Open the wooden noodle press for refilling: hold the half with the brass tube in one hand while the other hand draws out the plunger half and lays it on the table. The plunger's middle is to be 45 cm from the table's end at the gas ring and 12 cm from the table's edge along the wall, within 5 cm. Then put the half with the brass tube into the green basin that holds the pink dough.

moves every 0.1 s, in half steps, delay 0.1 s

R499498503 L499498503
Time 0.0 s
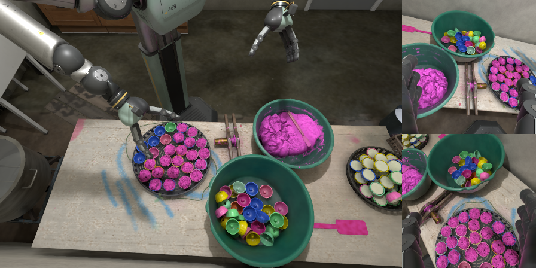C563 R465641322564568464442511419126t500425645i523574647m500574647r477574647e361549374 L560628392487557419401484504126t500576645i523426647m500426647r477426647e596611515

R499500503504502498500t500503500i500496500m500496500r500496500 L496502502501498502500t500496500i500504500m500504500r500504500
R500500500509508496500t500507500i500493500m500493500r500493500 L492510502502494508500t500492500i500508500m500508500r500508500
R503502496519516493500t500510500i500490500m500490500r500490500 L485522501505486515500t500490500i500510500m500510500r500510500
R504504494528526489500t500511500i500490500m500490500r500490500 L477536498509478524500t500489500i500510500m500510500r500510500
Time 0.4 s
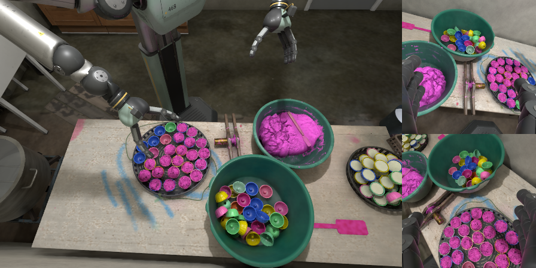C563 R465641322564569465437519424118t500431646i523567647m500567647r477567647e361549373 L558631392488558419403478498117t500569645i523434647m500434647r477434647e596613513

R505506491539534484500t500509499i500490499m500490499r500490499 L467550496511470532500t500491500i500510500m500510500r500510500
R507506490552544480500t500507499i500489499m500489499r500489499 L460564494513460542500t500492500i500511500m500511500r500511500
R507506488559550479500t500506500i500489500m500489500r500489500 L458570495515454546500t500494500i500511500m500511500r500511500
R509508487560554481500t500506500i500489500m500489500r500489500 L457572494516452548500t500494500i500511500m500511500r500511500
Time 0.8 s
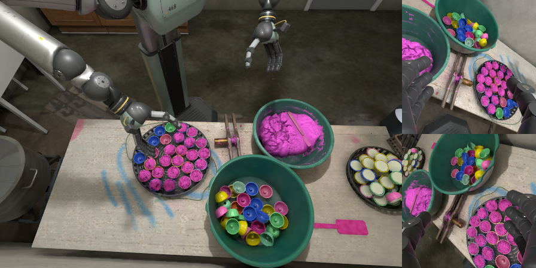C563 R467643319563572471424551461096t500440645i523553646m500553646r477553646e361553369 L550644390493563423418452468095t500559646i523446647m500446647r477446647e595621504

R509510487560556483500t500507500i500489500m500489500r500489500 L459570493513452547500t500494500i500511500m500511500r500511500
R509510487560558483500t500508500i500488500m500488500r500488500 L460572494513450547500t500493499i500511500m500511500r500511500
R510508489559556485500t500509500i500488500m500488500r500488500 L464570495512448545500t500492499i500512500m500512500r500512500
R510506489561558485500t500510500i500488500m500488500r500488500 L466570494512446545500t500491500i500512500m500512500r500512500
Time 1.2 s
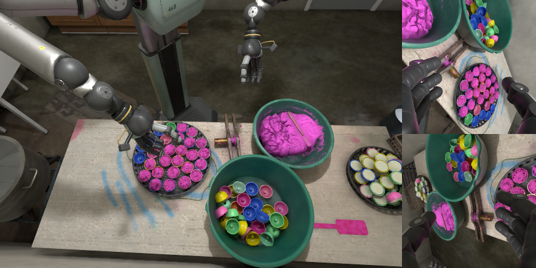C563 R469646316561576478427565522075t500447645i523540647m500540647r477540647e362560364 L542661389498569428458434438076t500552645i523459647m500459647r477459647e590632494

R509508487560558487500t500510500i500488500m500488500r500488500 L468568493510446544500t500490500i500512500m500512500r500512500
R509510487559558490500t500510500i500488500m500488500r500488500 L472566491510446544500t500490500i500512500m500512500r500512500
R510508489558560493500t500510500i500488500m500488500r500488500 L473566490509444542500t500490500i500512500m500512500r500512500
R510508489559562494500t500510500i500493500m500493500r500493500 L474566492509442542500t500490500i500511500m500511500r500511500
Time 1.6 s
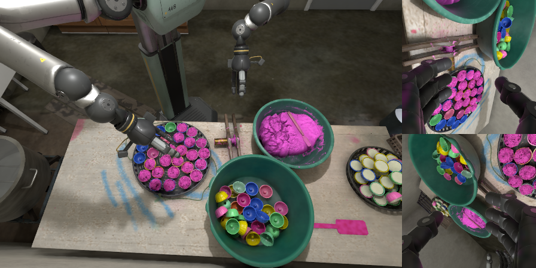C563 R471648312560579487456547576051t500458645i523526647m500526647r477526647e364570358 L535676386503575434510434425052t500542645i523473647m500473647r477473647e583643486

R510508489557560495500t500511500i500495500m500495500r500495500 L479562492507444539500t500489500i500506500m500506500r500506500
R510508489558562497500t500512500i500496500m500496500r500496500 L481564491507442539500t500488500i500504500m500504500r500504500
R510510489556562498500t500512499 L484562490504440538500t500488500
R510510489555562501500t500506500i500499500m500499500r500499500 L486560489504440536500
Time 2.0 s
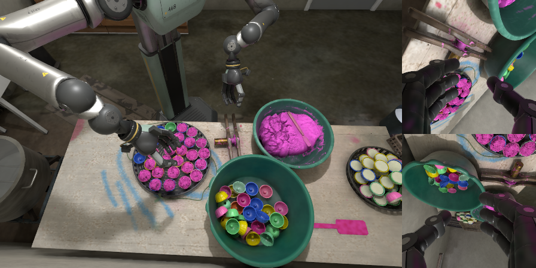C563 R473650309558581494499508600033t500470645i523521647m500521647r477521647e367584351 L531690384508580441559448438033t500530645i523479647m500479647r477479647e573652483

R510508489556564502500t500508498i500495499m500495499r500495499 L487562491504438536500t500492498i500505499m500505499r500505499
R510508489557564504500t500502500i500499500m500499500r500499500 L490558489503438534500t500498500i500500499m500500499r500500499
R511508490555564505500t500504500e545554473 L492556488502440532500t500496500
R509508491552560507500t500506498i500498499m500498499r500498499e535518477 L494554487500442529500t500493498i500502499m500502499r500502499
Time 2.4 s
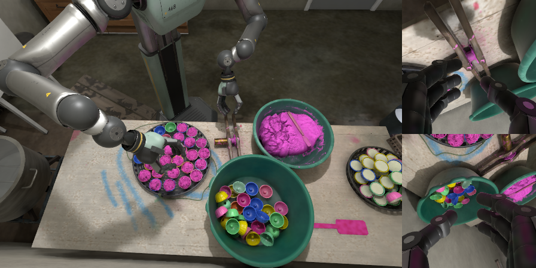C563 R475653306556583503546467583026t500475645i523519646m500519646r477519646e375601345 L528704381513585448591470473026t500525645i523481646m500481646r477481646e562661483

R508506489545554507500t500515495i500493498m500493498r500493498e530502479 L496548491498446525500t500485495i500507498m500507498r500507498
R507506492538546506500t500502500i500501500m500501500r500501500e524498485 L498538492499454521500t500499500i500499501m500499501r500499501
R505504496527534505500i500503501m500503501r500503501e515498491 L500526496501468515500
R502502499517522503500 L499516498500480509500
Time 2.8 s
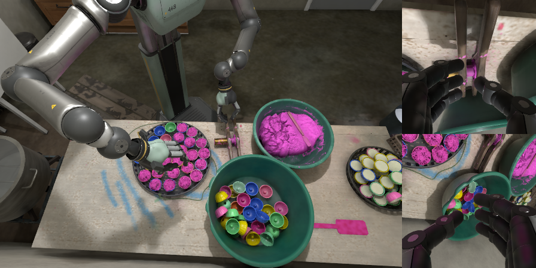C563 R477655304554584508571450549018t500482643i523517646m500517646r477517646e380601342 L528713379516587454599486507018t500518644i523482646m500482646r477482646e557664483

R500498500510510502500 L498508501498490505500
R501498502503504501500
hold
hold
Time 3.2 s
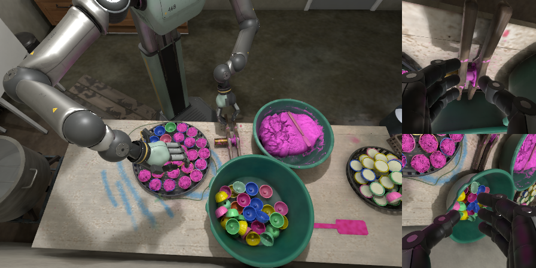C563 R477655303553584509574448543023t500479644i523519646m500519646r477519646e381601341 L528715378516587454599488511023t500521645i523480647m500480647r477480647e557665483

hold
L501498502
R499496503
R498496505 L502496504
hold
R500496504
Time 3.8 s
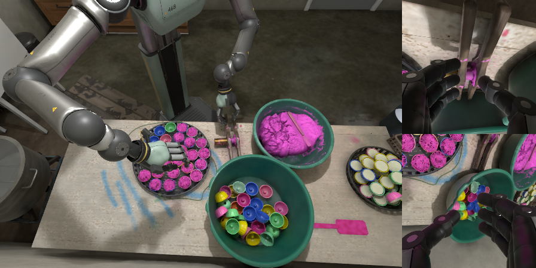C563 R477655304553584509574449543023t500479644i523519646m500519646r477519646e380601342 L528714378516587454599488511023t500521645i523480647m500480647r477480647e556665483

hold
hold
L498506496
L496516491
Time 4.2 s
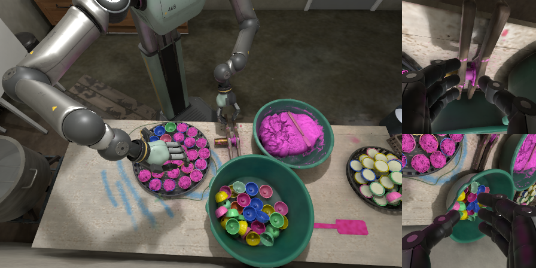C563 R477654304553584509574448543023t500479644i523519646m500519646r477519646e381601342 L528714378516587454599488511023t500521645i523480647m500480647r477480647e557664483

L495528485
L494538478
L496538478
L497536479
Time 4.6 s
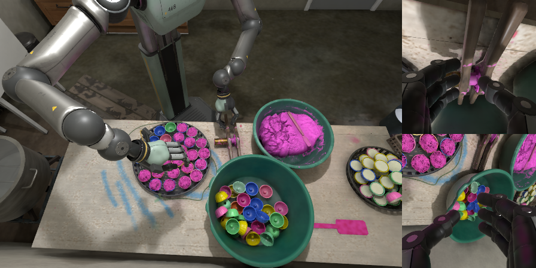C563 R477654303553584509574449543023t500479644i523519646m500519646r477519646e381601342 L527722374516587454599488511023t500521645i523480647m500480647r477480647e560662477

L497530484
L499522489
L500514496
L501508497
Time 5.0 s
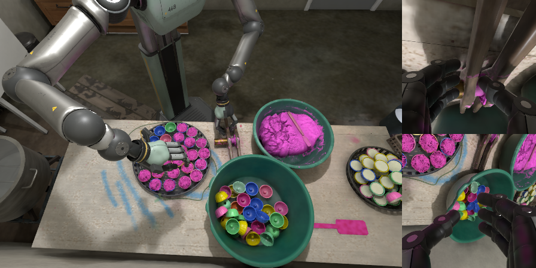C563 R477654304553584509574448543023t500479644i523519646m500519646r477519646e380601342 L527728370516587454599488511024t500522645i523480647m500480647r477480647e560661473

hold
hold
Lt500499500i500502500m500502500r500502500
Lt500496500i500505500m500505500r500505500
hold
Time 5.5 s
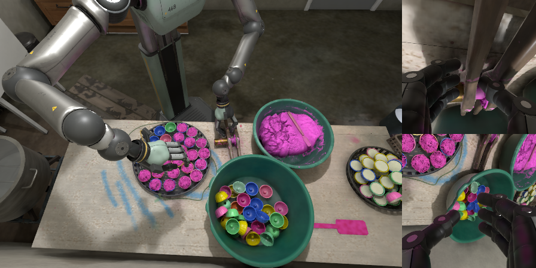C563 R477654304553584509574448543023t500479644i523519646m500519646r477519646e380601342 L527729370516587454599488511021t500521645i523482647m500482647r477482647e560661473

Lt500496500i500506500m500506500r500506500
Lt500501500i500506500m500506500r500501500
Lt500501500i500506500m500506500
Lt500495499i500503499m500502499r500504499
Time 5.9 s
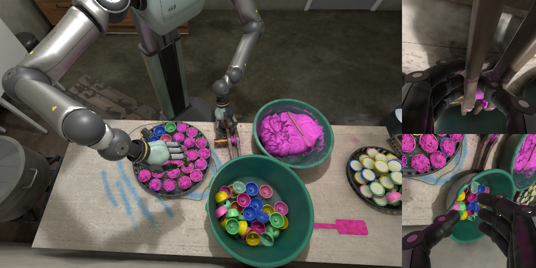C563 R477654304553584509574448543023t500479644i523519646m500519646r477519646e380601342 L526729370516587454599488511016t500521645i523487647m500487647r477484647e560661473

Lt500483494i500506497m500506497r500510497
Lt500473488i500510495m500510495r500514495
Lt500471485i500513494m500513494r500516493
Li500514494m500514494r500517493
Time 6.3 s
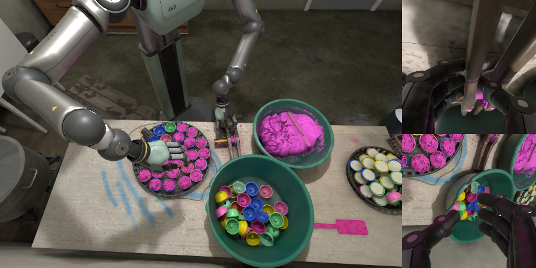C563 R477654304553584509574448543023t500479644i523519646m500519646r477519646e380601342 L526729370516587454599488511012t500517645i523487647m500488647r477485647e560661473

Lt500473486i500515494
R501498506502502499500 L502496504m500515494
R505498511503504501500 L501492506
R508500518506510504500 L500482513
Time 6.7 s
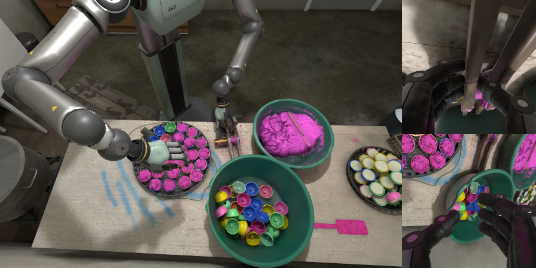C563 R477654304553584509575448542023t500479644i523519646m500519646r477519646e380601342 L527728370516587454599488511011t500517644i523488647m500488647r477485647e560661474

R515500526511516504500e508500494 L499468521499502498500
R519502535516520506500e508494494 L498454529499506498500
R521502541519524507500 L498442538499512498500
R523504544521528508500 L498432543498518496500
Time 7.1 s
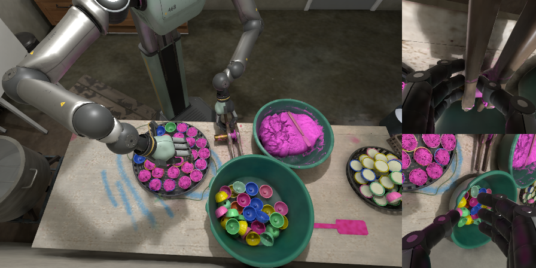C563 R481655311551585511582448524023t500479644i523519646m500519646r477519646e382601341 L526720376514587454599487506011t500517644i523488647m500488647r477486647e560662480

R525504544521528508500e513504494 L497424546499524494500
R525504544520526506500e517502490 L497424541498528492500
R524504542520528506500e515502491 L502426532498530492500
R521504541519526507500e515502491 L507440519498528492500
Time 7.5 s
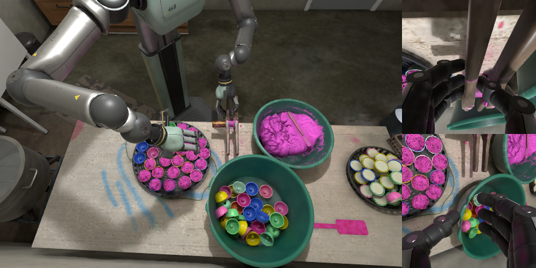C563 R487657320549586514587451497023t500479644i523519646m500519646r477519646e384601339 L526703385508586450597483486011t500517644i523488647m500488647r477486647e551668486

R519502535516522506500e516502492 L508452503497526493500e505494469
R519502531516520506500 L507460492497524493500e597442457
R522502534516520506500 L514464491499526494500e625418457
R523504540519524507500 L521464488499530494500e596428470
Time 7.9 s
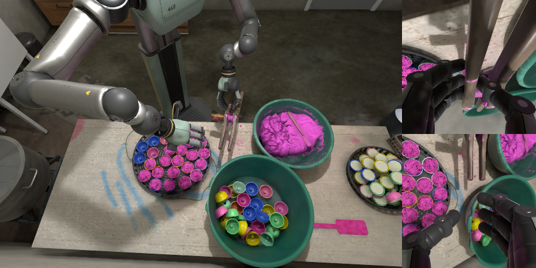C563 R491658327548586517587456477023t500479644i523519646m500519646r477519646e388602338 L528695384503585448592477468011t500517644i523488647m500488647r477486647e564659479

R525504544520526506500 L515462484497532495500e565446483
R523506544520528506500e522504490 L512460483495534494500e555450490
R528510542519526507500e525504488 L511466486495534494500e550452499
R537516540519524507500 L512468488493534494500e546452503
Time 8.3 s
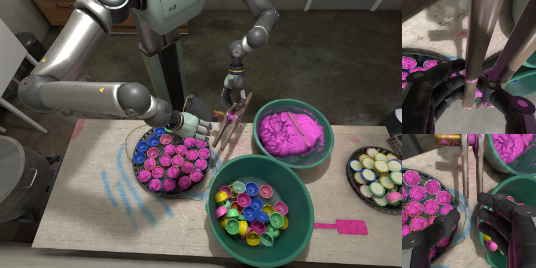C563 R497660336547586520582466454023t500479644i523519646m500519646r477519646e392604336 L531688380494584446580471447011t500517644i523488647m500488647r477486647e577648476

R545524539517522508500 L513474490494532496500e534462506
R548532537514520507500 L510480493494528496500e519478509
R547532533513518505500 L506486495494520496500
R540526530512516503500 L502490499496514497500
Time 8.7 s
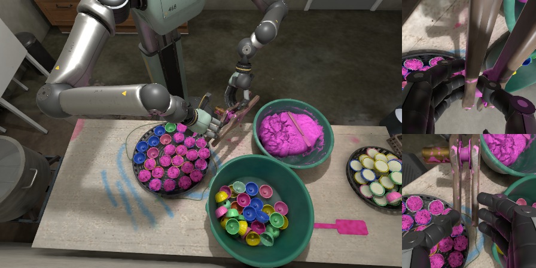C563 R507666343546585523575477438023t500479644i523519646m500519646r477519646e401610334 L533684377486583445566467433011t500517644i523488647m500488647r477486647e582642477

R532520525508512503500 L500492500497508499500
R521514517505508502500
R511506510
hold
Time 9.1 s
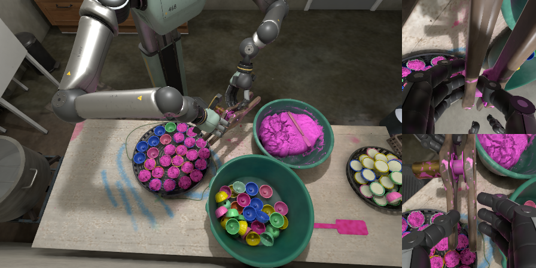C563 R512670346546585525571481432023t500479644i523519646m500519646r477519646e406614333 L533683377484582445563466430011t500517644i523488647m500488647r477486647e582642477

hold
R499498503
hold
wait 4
R507500506499500503500
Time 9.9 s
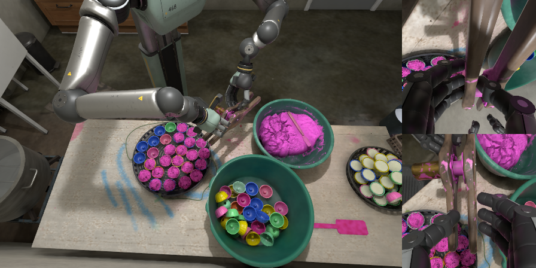C563 R513670346547585525571481432023t500479644i523519646m500519646r477519646e406614333 L533683377484582445563466431011t500517644i523488647m500488647r477486647e582642477

R515504508498498505500
R522514510498498505500 L500496504
R527526511498498505500e539502493
R525532510e532496494
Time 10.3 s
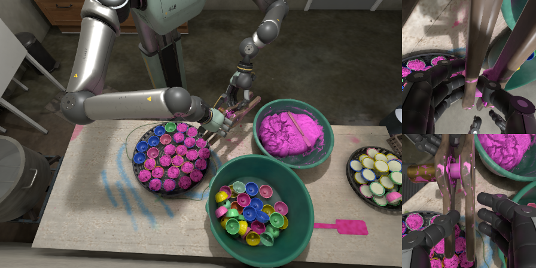C563 R517674348543587525572483433023t500479644i523519646m500519646r477519646e413615332 L533683377484582445563466430011t500517644i523488647m500488647r477486647e582642477

R519528509e523502498
R515524508
R510520507
R507514506
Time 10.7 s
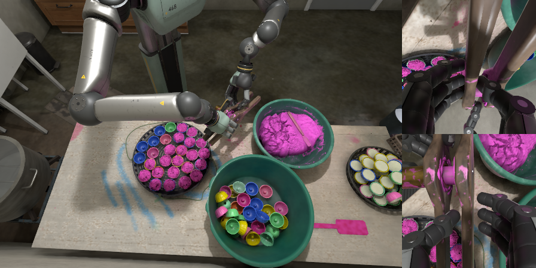C563 R521679349543587525573483433023t500479645i523519646m500519646r477519646e417616332 L533683377484582445563466431011t500517644i523488647m500488647r477486647e582641477

R504508505
R504502503
hold
R499498503
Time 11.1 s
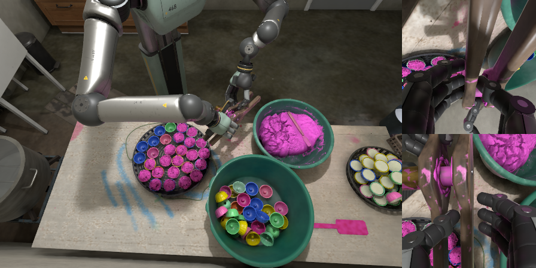C563 R522681349543587524572483433023t500479645i523519646m500519646r477519646e418617332 L533683377484582445563466431011t500517644i523488647m500488647r477486647e582642477

Rt500501500i500499500m500499500r500499500
Rt500504500i500495500m500495500r500495500
Lt500474487m500515493
Rt500502500i500495500m500495500r500495500
Rt500498500i500495500m500495500r500495500
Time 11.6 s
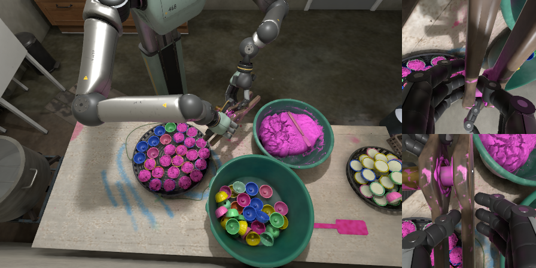C563 R522681349543587524572483433017t500481645i523515646m500515646r477515646e418617332 L533683377485582445563466431011t500517644i523488647m500488647r477486647e582642477

Ri500495500m500495500r500495500
Ri500495500m500495500r500495500
Ri500495500m500495500r500495500
Ri500500499m500498500r500495500
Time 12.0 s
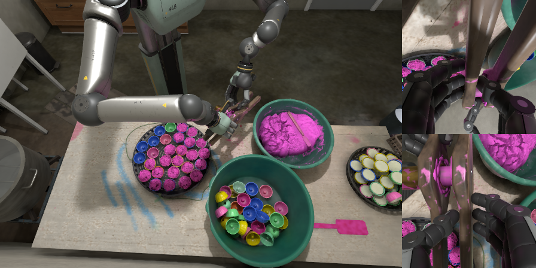C563 R522681349543587524572483433015t500478645i523511647m500511647r477511647e418617332 L533683377484582445563466430011t500517644i523488647m500488647r477486647e582642477

Rt500501500i500499500r500499500
Rt500512496i500494498m500495498r500496498
Rt500522491i500488496m500489495r500490495
R503496501t500529486i500485493m500485493r500486493
R506494495t500527487
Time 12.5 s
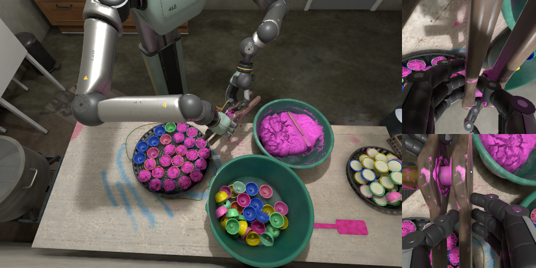C563 R522681349543587524572483433012t500480644i523510647m500509647r477509646e418617332 L533683377484582445563466430011t500517644i523488647m500488647r477486647e582641477

R513492490t500527487i500485493r500486493
R517490483
R520488477
R526486475
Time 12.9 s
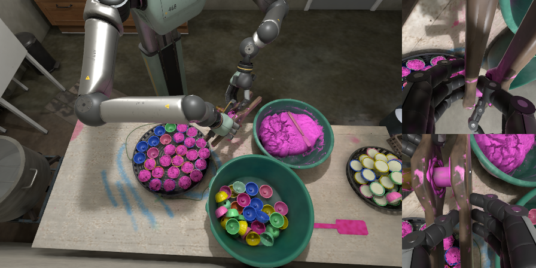C563 R525680346543587524573483433011t500480644i523509646m500509646r477509646e422616332 L533683377484582445564466431011t500517644i523487647m500488646r477486647e582642477

R529484473
R530482470
R528482471 L499498503
R526484475
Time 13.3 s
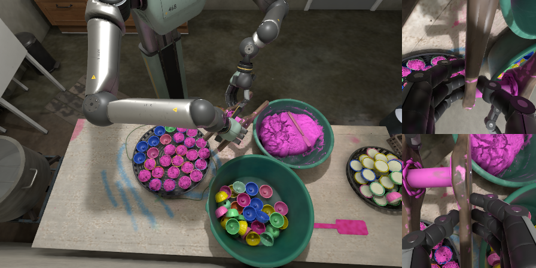C563 R531677339543587524573483433011t500480644i523509646m500509646r477509646e429614331 L533683377484582445563466431011t500517644i523488647m500488647r477486647e582642477

R518488483e525486497
R513492490e518484496
R505494496e510490498
hold
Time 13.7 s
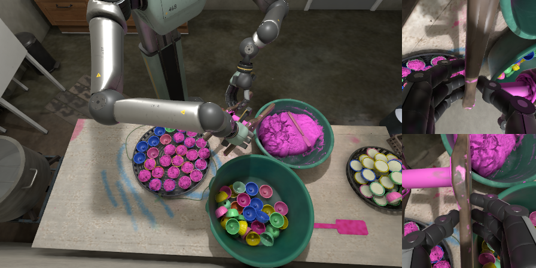C563 R535675335542587525573483433011t500480644i523509646m500509646r477509646e432612330 L533683377484582445563466431011t500517644i523488647m500488647r477486647e582642477

hold
hold
R488500497500504500500
R475502490500506500500
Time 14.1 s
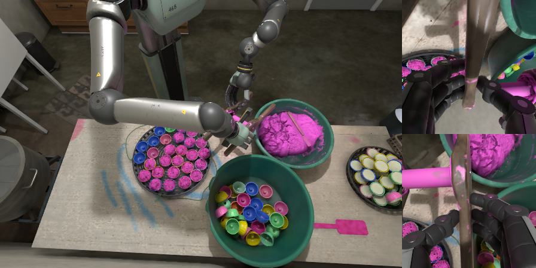C563 R535675335543587524572483432011t500480644i523509646m500509646r477509646e431612330 L533683377484582445563466431011t500517644i523488647m500488647r477486647e582642477

R455506479499512498500
R437510470499516498500
R419514459502520499500
R410514454502524499500
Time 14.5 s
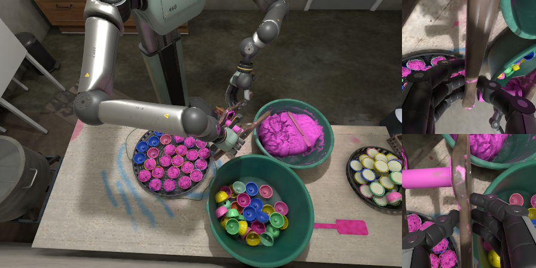C563 R522678328546587519563483425011t500480644i523509646m500509646r477509646e417612331 L533683377484582445563466431011t500517644i523488647m500488647r477486647e582642477

R407516453499526498500
R407516453499524498500
R407516453500524500500e419480520
R407516453500524500500e424474522
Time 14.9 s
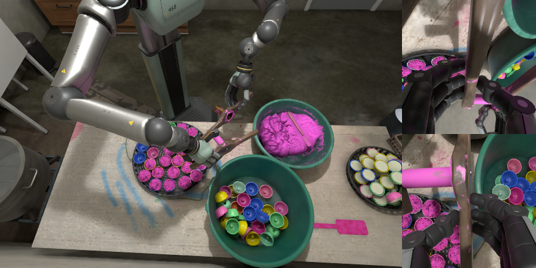C563 R501682316549587509548482414011t500480644i523509647m500509646r477509646e397610335 L533683377484582445563466430011t500517644i523488647m500488646r477485647e582642477

R407516453501524497500 Li500514494r500518492
R407516453501524497500
R407516453500526500500
R408516455500526500500
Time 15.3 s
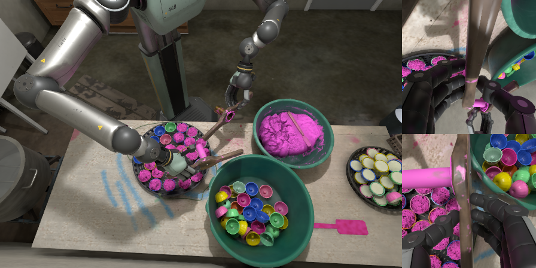C563 R481686305550586500530483406011t500480644i523509647m500509646r477509646e382604341 L533683377484582445563466430011t500517644i523488647m500488646r477486647e582642477

R408516455499524498500
R407514453497524499500
R407514453498524501500
R406516451500526500500t500526488i500484492m500485493r500487494
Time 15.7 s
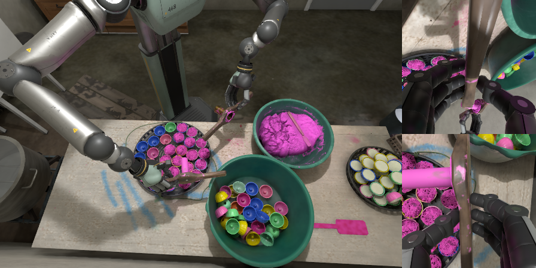C563 R460690294549586490512482402011t500480644i523509647m500509646r477509646e372597347 L533683377484582445563466431011t500517644i523488647m500488646r477486647e582642477

R409516452499526498500
R407516453499526498500
R411516456499524498500
R413520455499522498500
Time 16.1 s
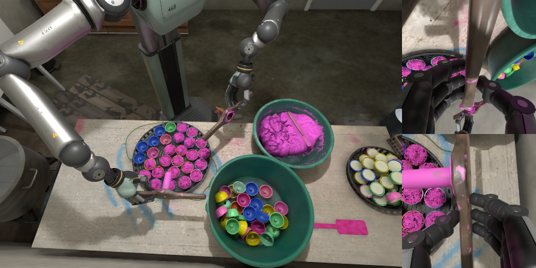C563 R441694283548586481493482402011t500480644i523509646m500509646r477509646e368593351 L533683377484582445563466431011t500517644i523488647m500488646r477486647e582642477

R421528453499520498500
R433536456498518501500
R443544458498516501500
R448550460500514500500
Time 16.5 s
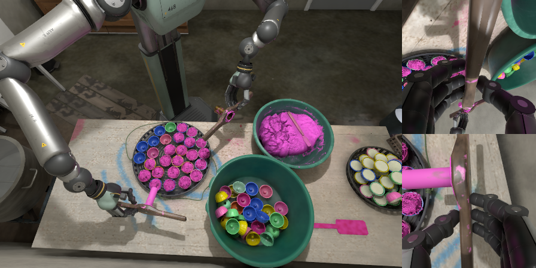C563 R425703272545586474479482404011t500480644i523509646m500509646r477509646e369596350 L533683377484582445563466431011t500517644i523488647m500488646r477486647e582642477

R453554460499512498500
R454554462498512501500
R455552466498512501500
R461550468498510501500
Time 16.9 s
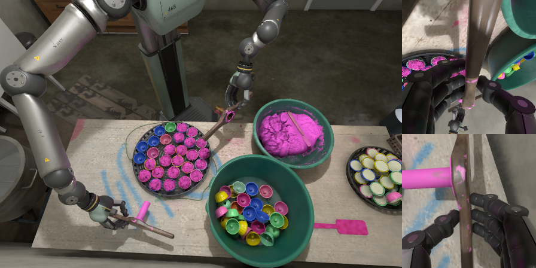C563 R415716263543586471471482406011t500480644i523509646m500509646r477509646e375607347 L533683377484582445563466431011t500517644i523488647m500488646r477486647e582642477

R468546475498508501500e541548483
R481536483
R489526492
R496520502500502500500
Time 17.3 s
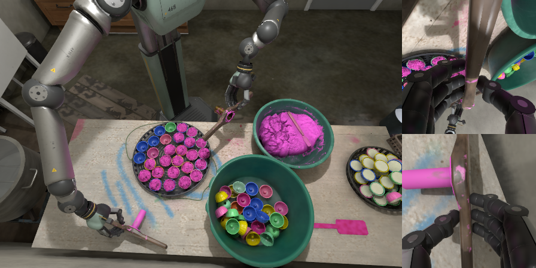C563 R409725259541586469467482407011t500480644i523509646m500509646r477509646e382616345 L533683377484582445563466431011t500517644i523488647m500488646r477486647e582642477

R499512503
R499504503
R501500502
hold
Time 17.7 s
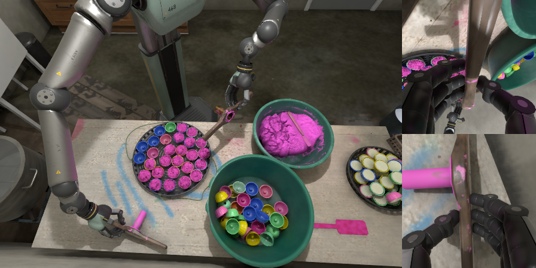C563 R409728258541586469467482407011t500480644i523509646m500509646r477509646e384618344 L533683377484582445563466431011t500517644i523488647m500488646r477486647e582642477

hold
hold
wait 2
R500494504
hold
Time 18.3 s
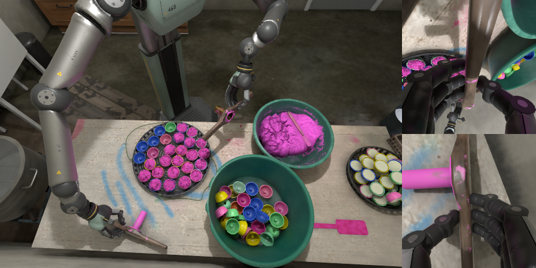C563 R409727258541586469467482407011t500480644i523509646m500509646r477509646e384618344 L533683377484582445563466431011t500517644i523488647m500488646r477486647e582642477

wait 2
Rt500513495i500491496m500492497r500493498
Rt500500501i500499500m500499500r500499500
Rt500499500i500501500m500501500r500501500
hold
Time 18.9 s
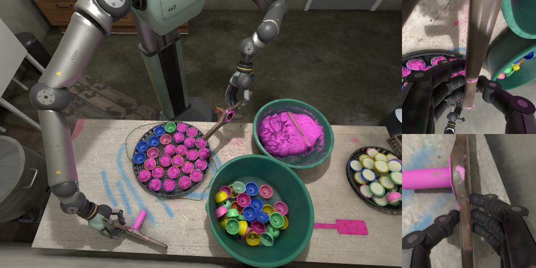C563 R409727258541586469467482407013t500479645i523510647m500510647r477510647e384618344 L533683377484582445563466431011t500517644i523488647m500488646r477486647e582642477

Rt500500499i500501500m500501500r500501500
Rt500500499i500501499m500501499r500501499
Rt500496500i500505500m500505500r500506500
Rt500491500i500512500m500512500r500513500
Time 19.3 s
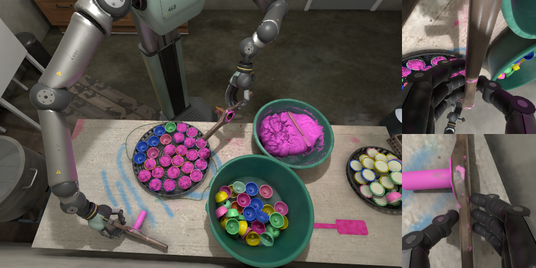C563 R409727258541586469467482407017t500477644i523512646m500512646r477512646e384618344 L533683377484582445563466431011t500517644i523488647m500488646r477486647e582642477

Rt500490500i500513500m500513500r500513500
Rt500494500i500510500m500510500
Rt500498500r500505500
Rt500501500
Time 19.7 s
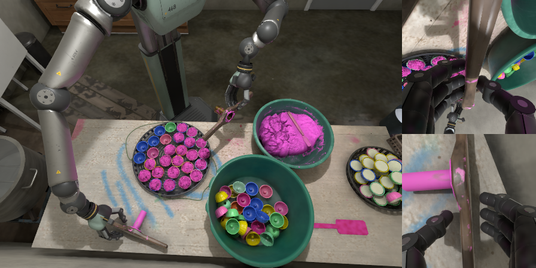C563 R409727258541586469467482407037t500469645i523524646m500524647r477524646e384618344 L533683377484582445563466431011t500517644i523488647m500488646r477486647e582642477

R498494505t500502500 L505498502498498501500
R494488507t500503500 L514498502498496501500
R490476511t500497500i500506500m500506500r500506500 L532498503500490500500
R484462518t500493500i500510500m500510500r500510500 L551498500499482498500
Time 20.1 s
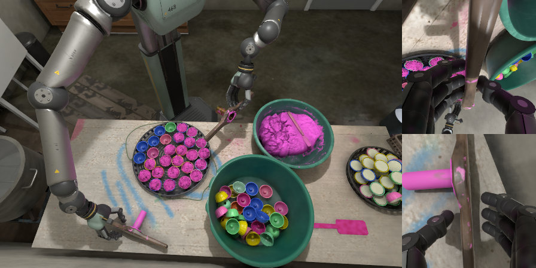C563 R408725259541586469467482407037t500470645i523525647m500525647r477526646e381615345 L537683377487582445566466433011t500517644i523488647m500488646r477486647e583641479

R479448530t500489500i500512500m500512500r500512500 L567500497501476497500
R478438543t500488500i500513500m500513500r500512500 L576502497501474497500
R482432555t500487500i500512500m500512500r500512500 L584500496500472496500
R484430565t500487500i500512500m500512500r500512500 L587500497498470496500
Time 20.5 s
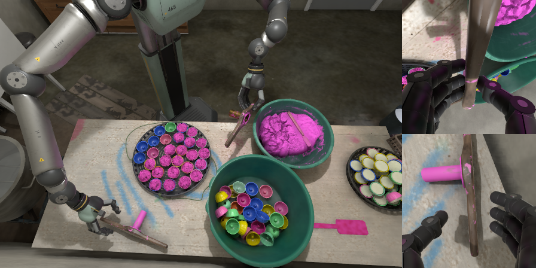C563 R404712268541586468466482408063t500459645i523540647m500540647r477539646e369599350 L553684375500583444577464447011t500517644i523488647m500488646r477486647e585639482

R487430570t500487500i500512500m500512500r500512500 L587500497499470498500t500475488
R488428574t500487500i500512500m500512500r500512500 L589502496501470497500
R488434569t500487500i500512500m500512500r500512500 L588500494500470496500
R489442561t500487500i500512500m500512500r500512500 L584502496500470496500
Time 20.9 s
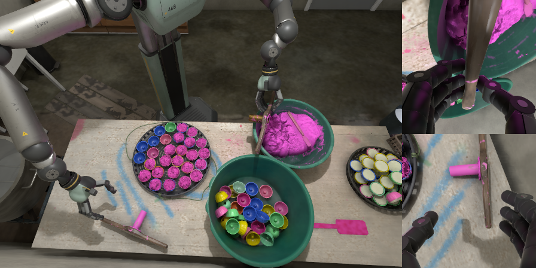C563 R401698283541586468467482408091t500445645i523554647m500554647r477554647e362578358 L573685374514583446586463465011t500517644i523488647m500488646r477486647e587637483

R490454549t500490501i500512500m500512500r500512500 L583502494500470496500
R494470534t500487500i500512500m500512500r500512500 L579504494498472496500
R498482519t500487500i500509500m500512499r500512500e492488515 L569512496498476496500
Rt500491500i500508500r500507500e494500507 L556524498499482498500
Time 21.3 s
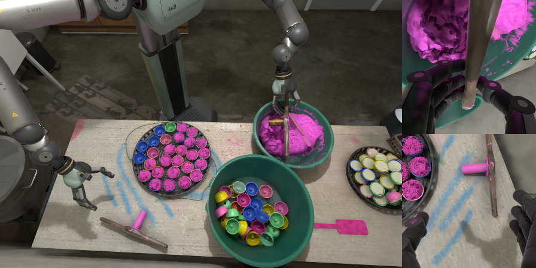C563 R400691290541586468467482408121t500430646i523568647m500569647r477569647e360569363 L591687372527583451590461484011t500517644i523488647m500488646r477486647e587636481

Ri500506500m500505500r500505500 L539536499499490498500
R497500504500500500500t500497500 L525546502499496498500
R500498504 L515548504
L508544503
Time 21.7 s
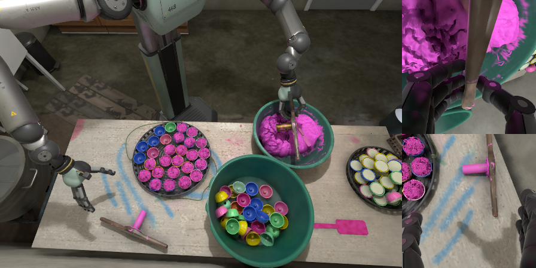C563 R400691290541586469467482407126t500424645i523575647m500574647r477574647e359569363 L598697371530583453591460488011t500517644i523488647m500488646r477486647e586638483

L504536503
L499524503
L499514503
L500508504
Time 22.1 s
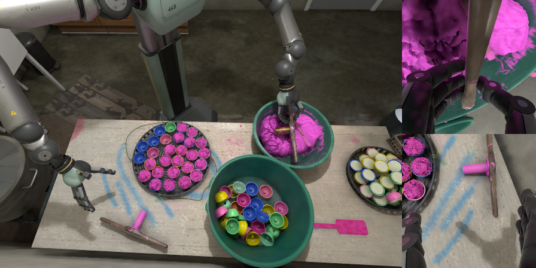C563 R400690290541586469467482407126t500424645i523575647m500574647r477574647e359569363 L598703371530583452591460488011t500517644i523488646m500488646r477486647e585639483

L500502504
L500500504
hold
hold
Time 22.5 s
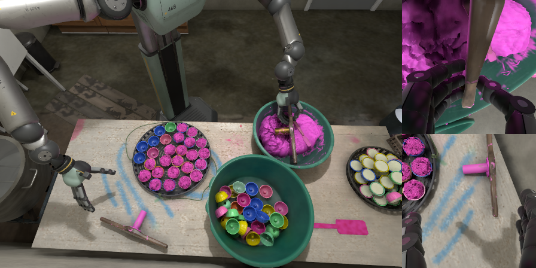C563 R400691290541586469467482407126t500424645i523575647m500574647r477574647e359569363 L598704371530583452591460488011t500517644i523488646m500488646r477486647e585639483

hold
L499498503500498500500t500487495i500507497m500507497r500509496
Lt500499500i500501500m500501500r500500501
Lt500501500i500499500m500499500r500499500
hold
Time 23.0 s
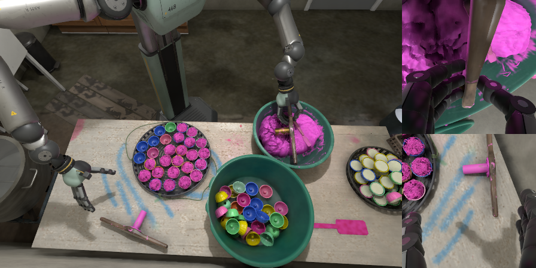C563 R400690290541586469467482407126t500424645i523575647m500574647r477574647e359569363 L598704371531583453591460488014t500519645i523487647m500487647r477485647e585639483

Lt500500499i500499499m500499499r500499499
Li500499500m500499500r500498500
L501498502t500504499i500495500m500495500r500494500
Lt500509500i500489500m500489500r500491500
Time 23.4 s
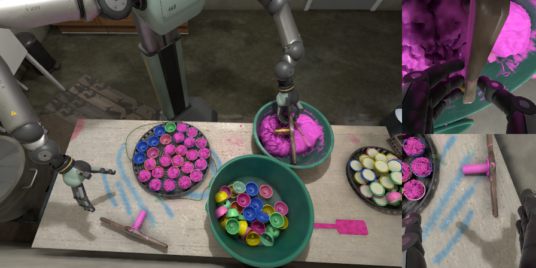C563 R400690290541586469467482407126t500424645i523575647m500574647r477574647e359569363 L598704371531583453591460488017t500521645i523484647m500485647r477483647e585639483

Lt500513500i500485499m500488500r500490500
Lt500509500i500490500
Lt500503500i500496500m500495500
Lt500499500
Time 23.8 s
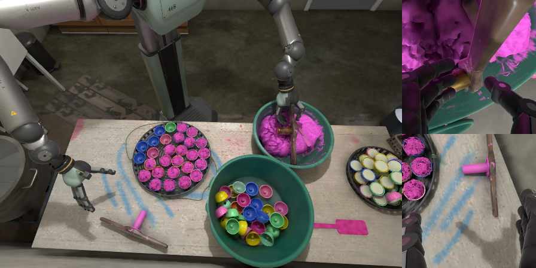C563 R400690290541586469467482407126t500424645i523575647m500574647r477574647e359569363 L598704371531583453591460488039t500531645i523472646m500474647r477474647e585639483

L497494504
L496488506
L493478508t500503500i500496500m500495500r500495500
L487466510t500507500i500493500m500492500r500492500
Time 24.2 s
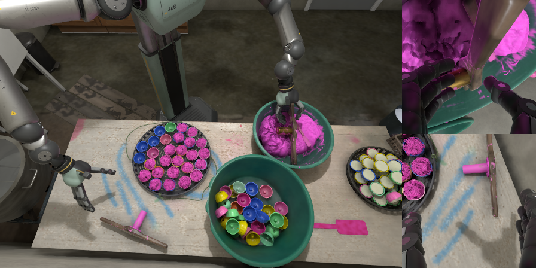C563 R400690290541586469467482407126t500424645i523575647m500574647r477574647e359569363 L597702372531583453591460488039t500529645i523472646m500473647r477472647e585639484

L482452517t500511500i500489500m500489500r500489500
L477440526t500512500i500488500m500488500r500488500
L473436537t500513500i500488500m500488500r500488500
L473430546t500513500i500488500m500488500r500488500
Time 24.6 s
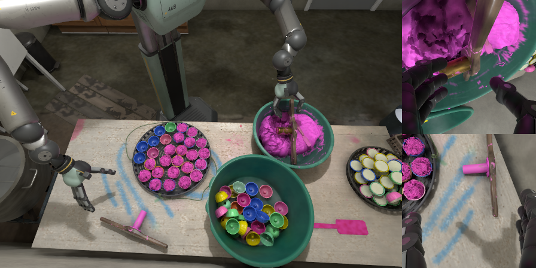C563 R400690290541586469467482407126t500424645i523575647m500574647r477574647e359569363 L592689377531582452591459488063t500541645i523460647m500460647r477460647e587637486

L471428551t500513500i500488500m500488500r500488500e524466509
L470428554t500513500i500488500m500488500r500488500e539436508
L470432554t500513500i500488500m500488500r500488500e543422506
L475440549t500513500i500488500m500488500r500488500e537420505
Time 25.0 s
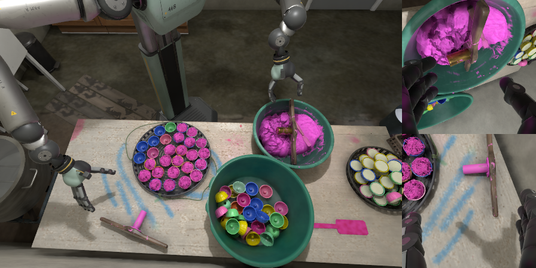C563 R400690290541586469467482407126t500424645i523575647m500574647r477574647e359569363 L586674388531582452591459489092t500555645i523446647m500446647r477445647e594625488

L478454539t500512500i500488500m500488500r500488499e530430503
L486470526t500513500i500488500m500488500r500488500e521446501
L492482517t500511500m500491500r500491500e512470501
Lt500510500i500492500m500492500r500492500e504490498
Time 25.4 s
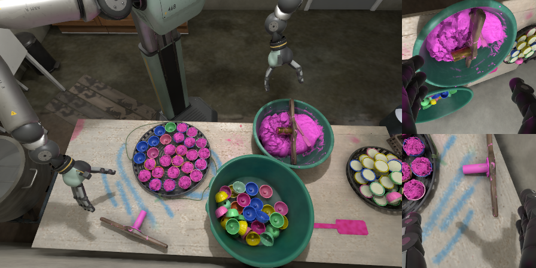C563 R400690290541586469467482407126t500424645i523575647m500574647r477574647e359569363 L583667394531582452591459489121t500569645i523431647m500431647r477431647e598614489

hold
hold
hold
hold
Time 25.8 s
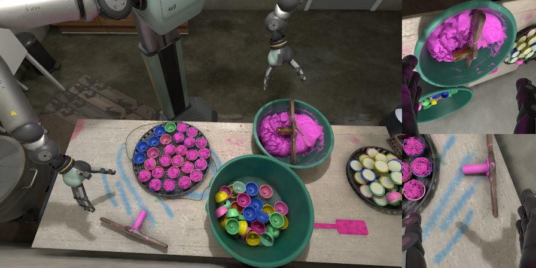C563 R400690290541586469467482407126t500424645i523575647m500574647r477574647e359569363 L583667394531583453591460489126t500575645i523426647m500426647r477426647e598613489

hold
hold
hold
hold
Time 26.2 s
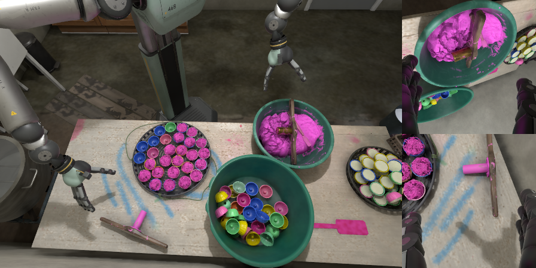C563 R400690290541586469467482407126t500424645i523575647m500574647r477574647e359569363 L583667394531583453591460489126t500576645i523426647m500426647r477426647e598613489

hold
hold
hold
hold
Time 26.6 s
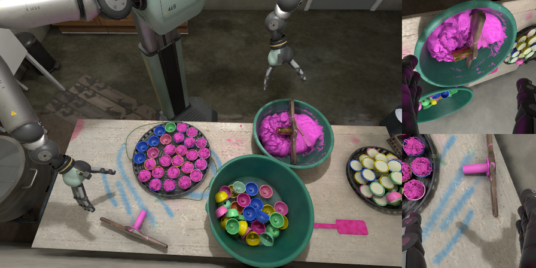C563 R400690290541586469467482407126t500424645i523575647m500574647r477574647e359569363 L583667394531583453591460489126t500576645i523426647m500426647r477426647e598613489

done
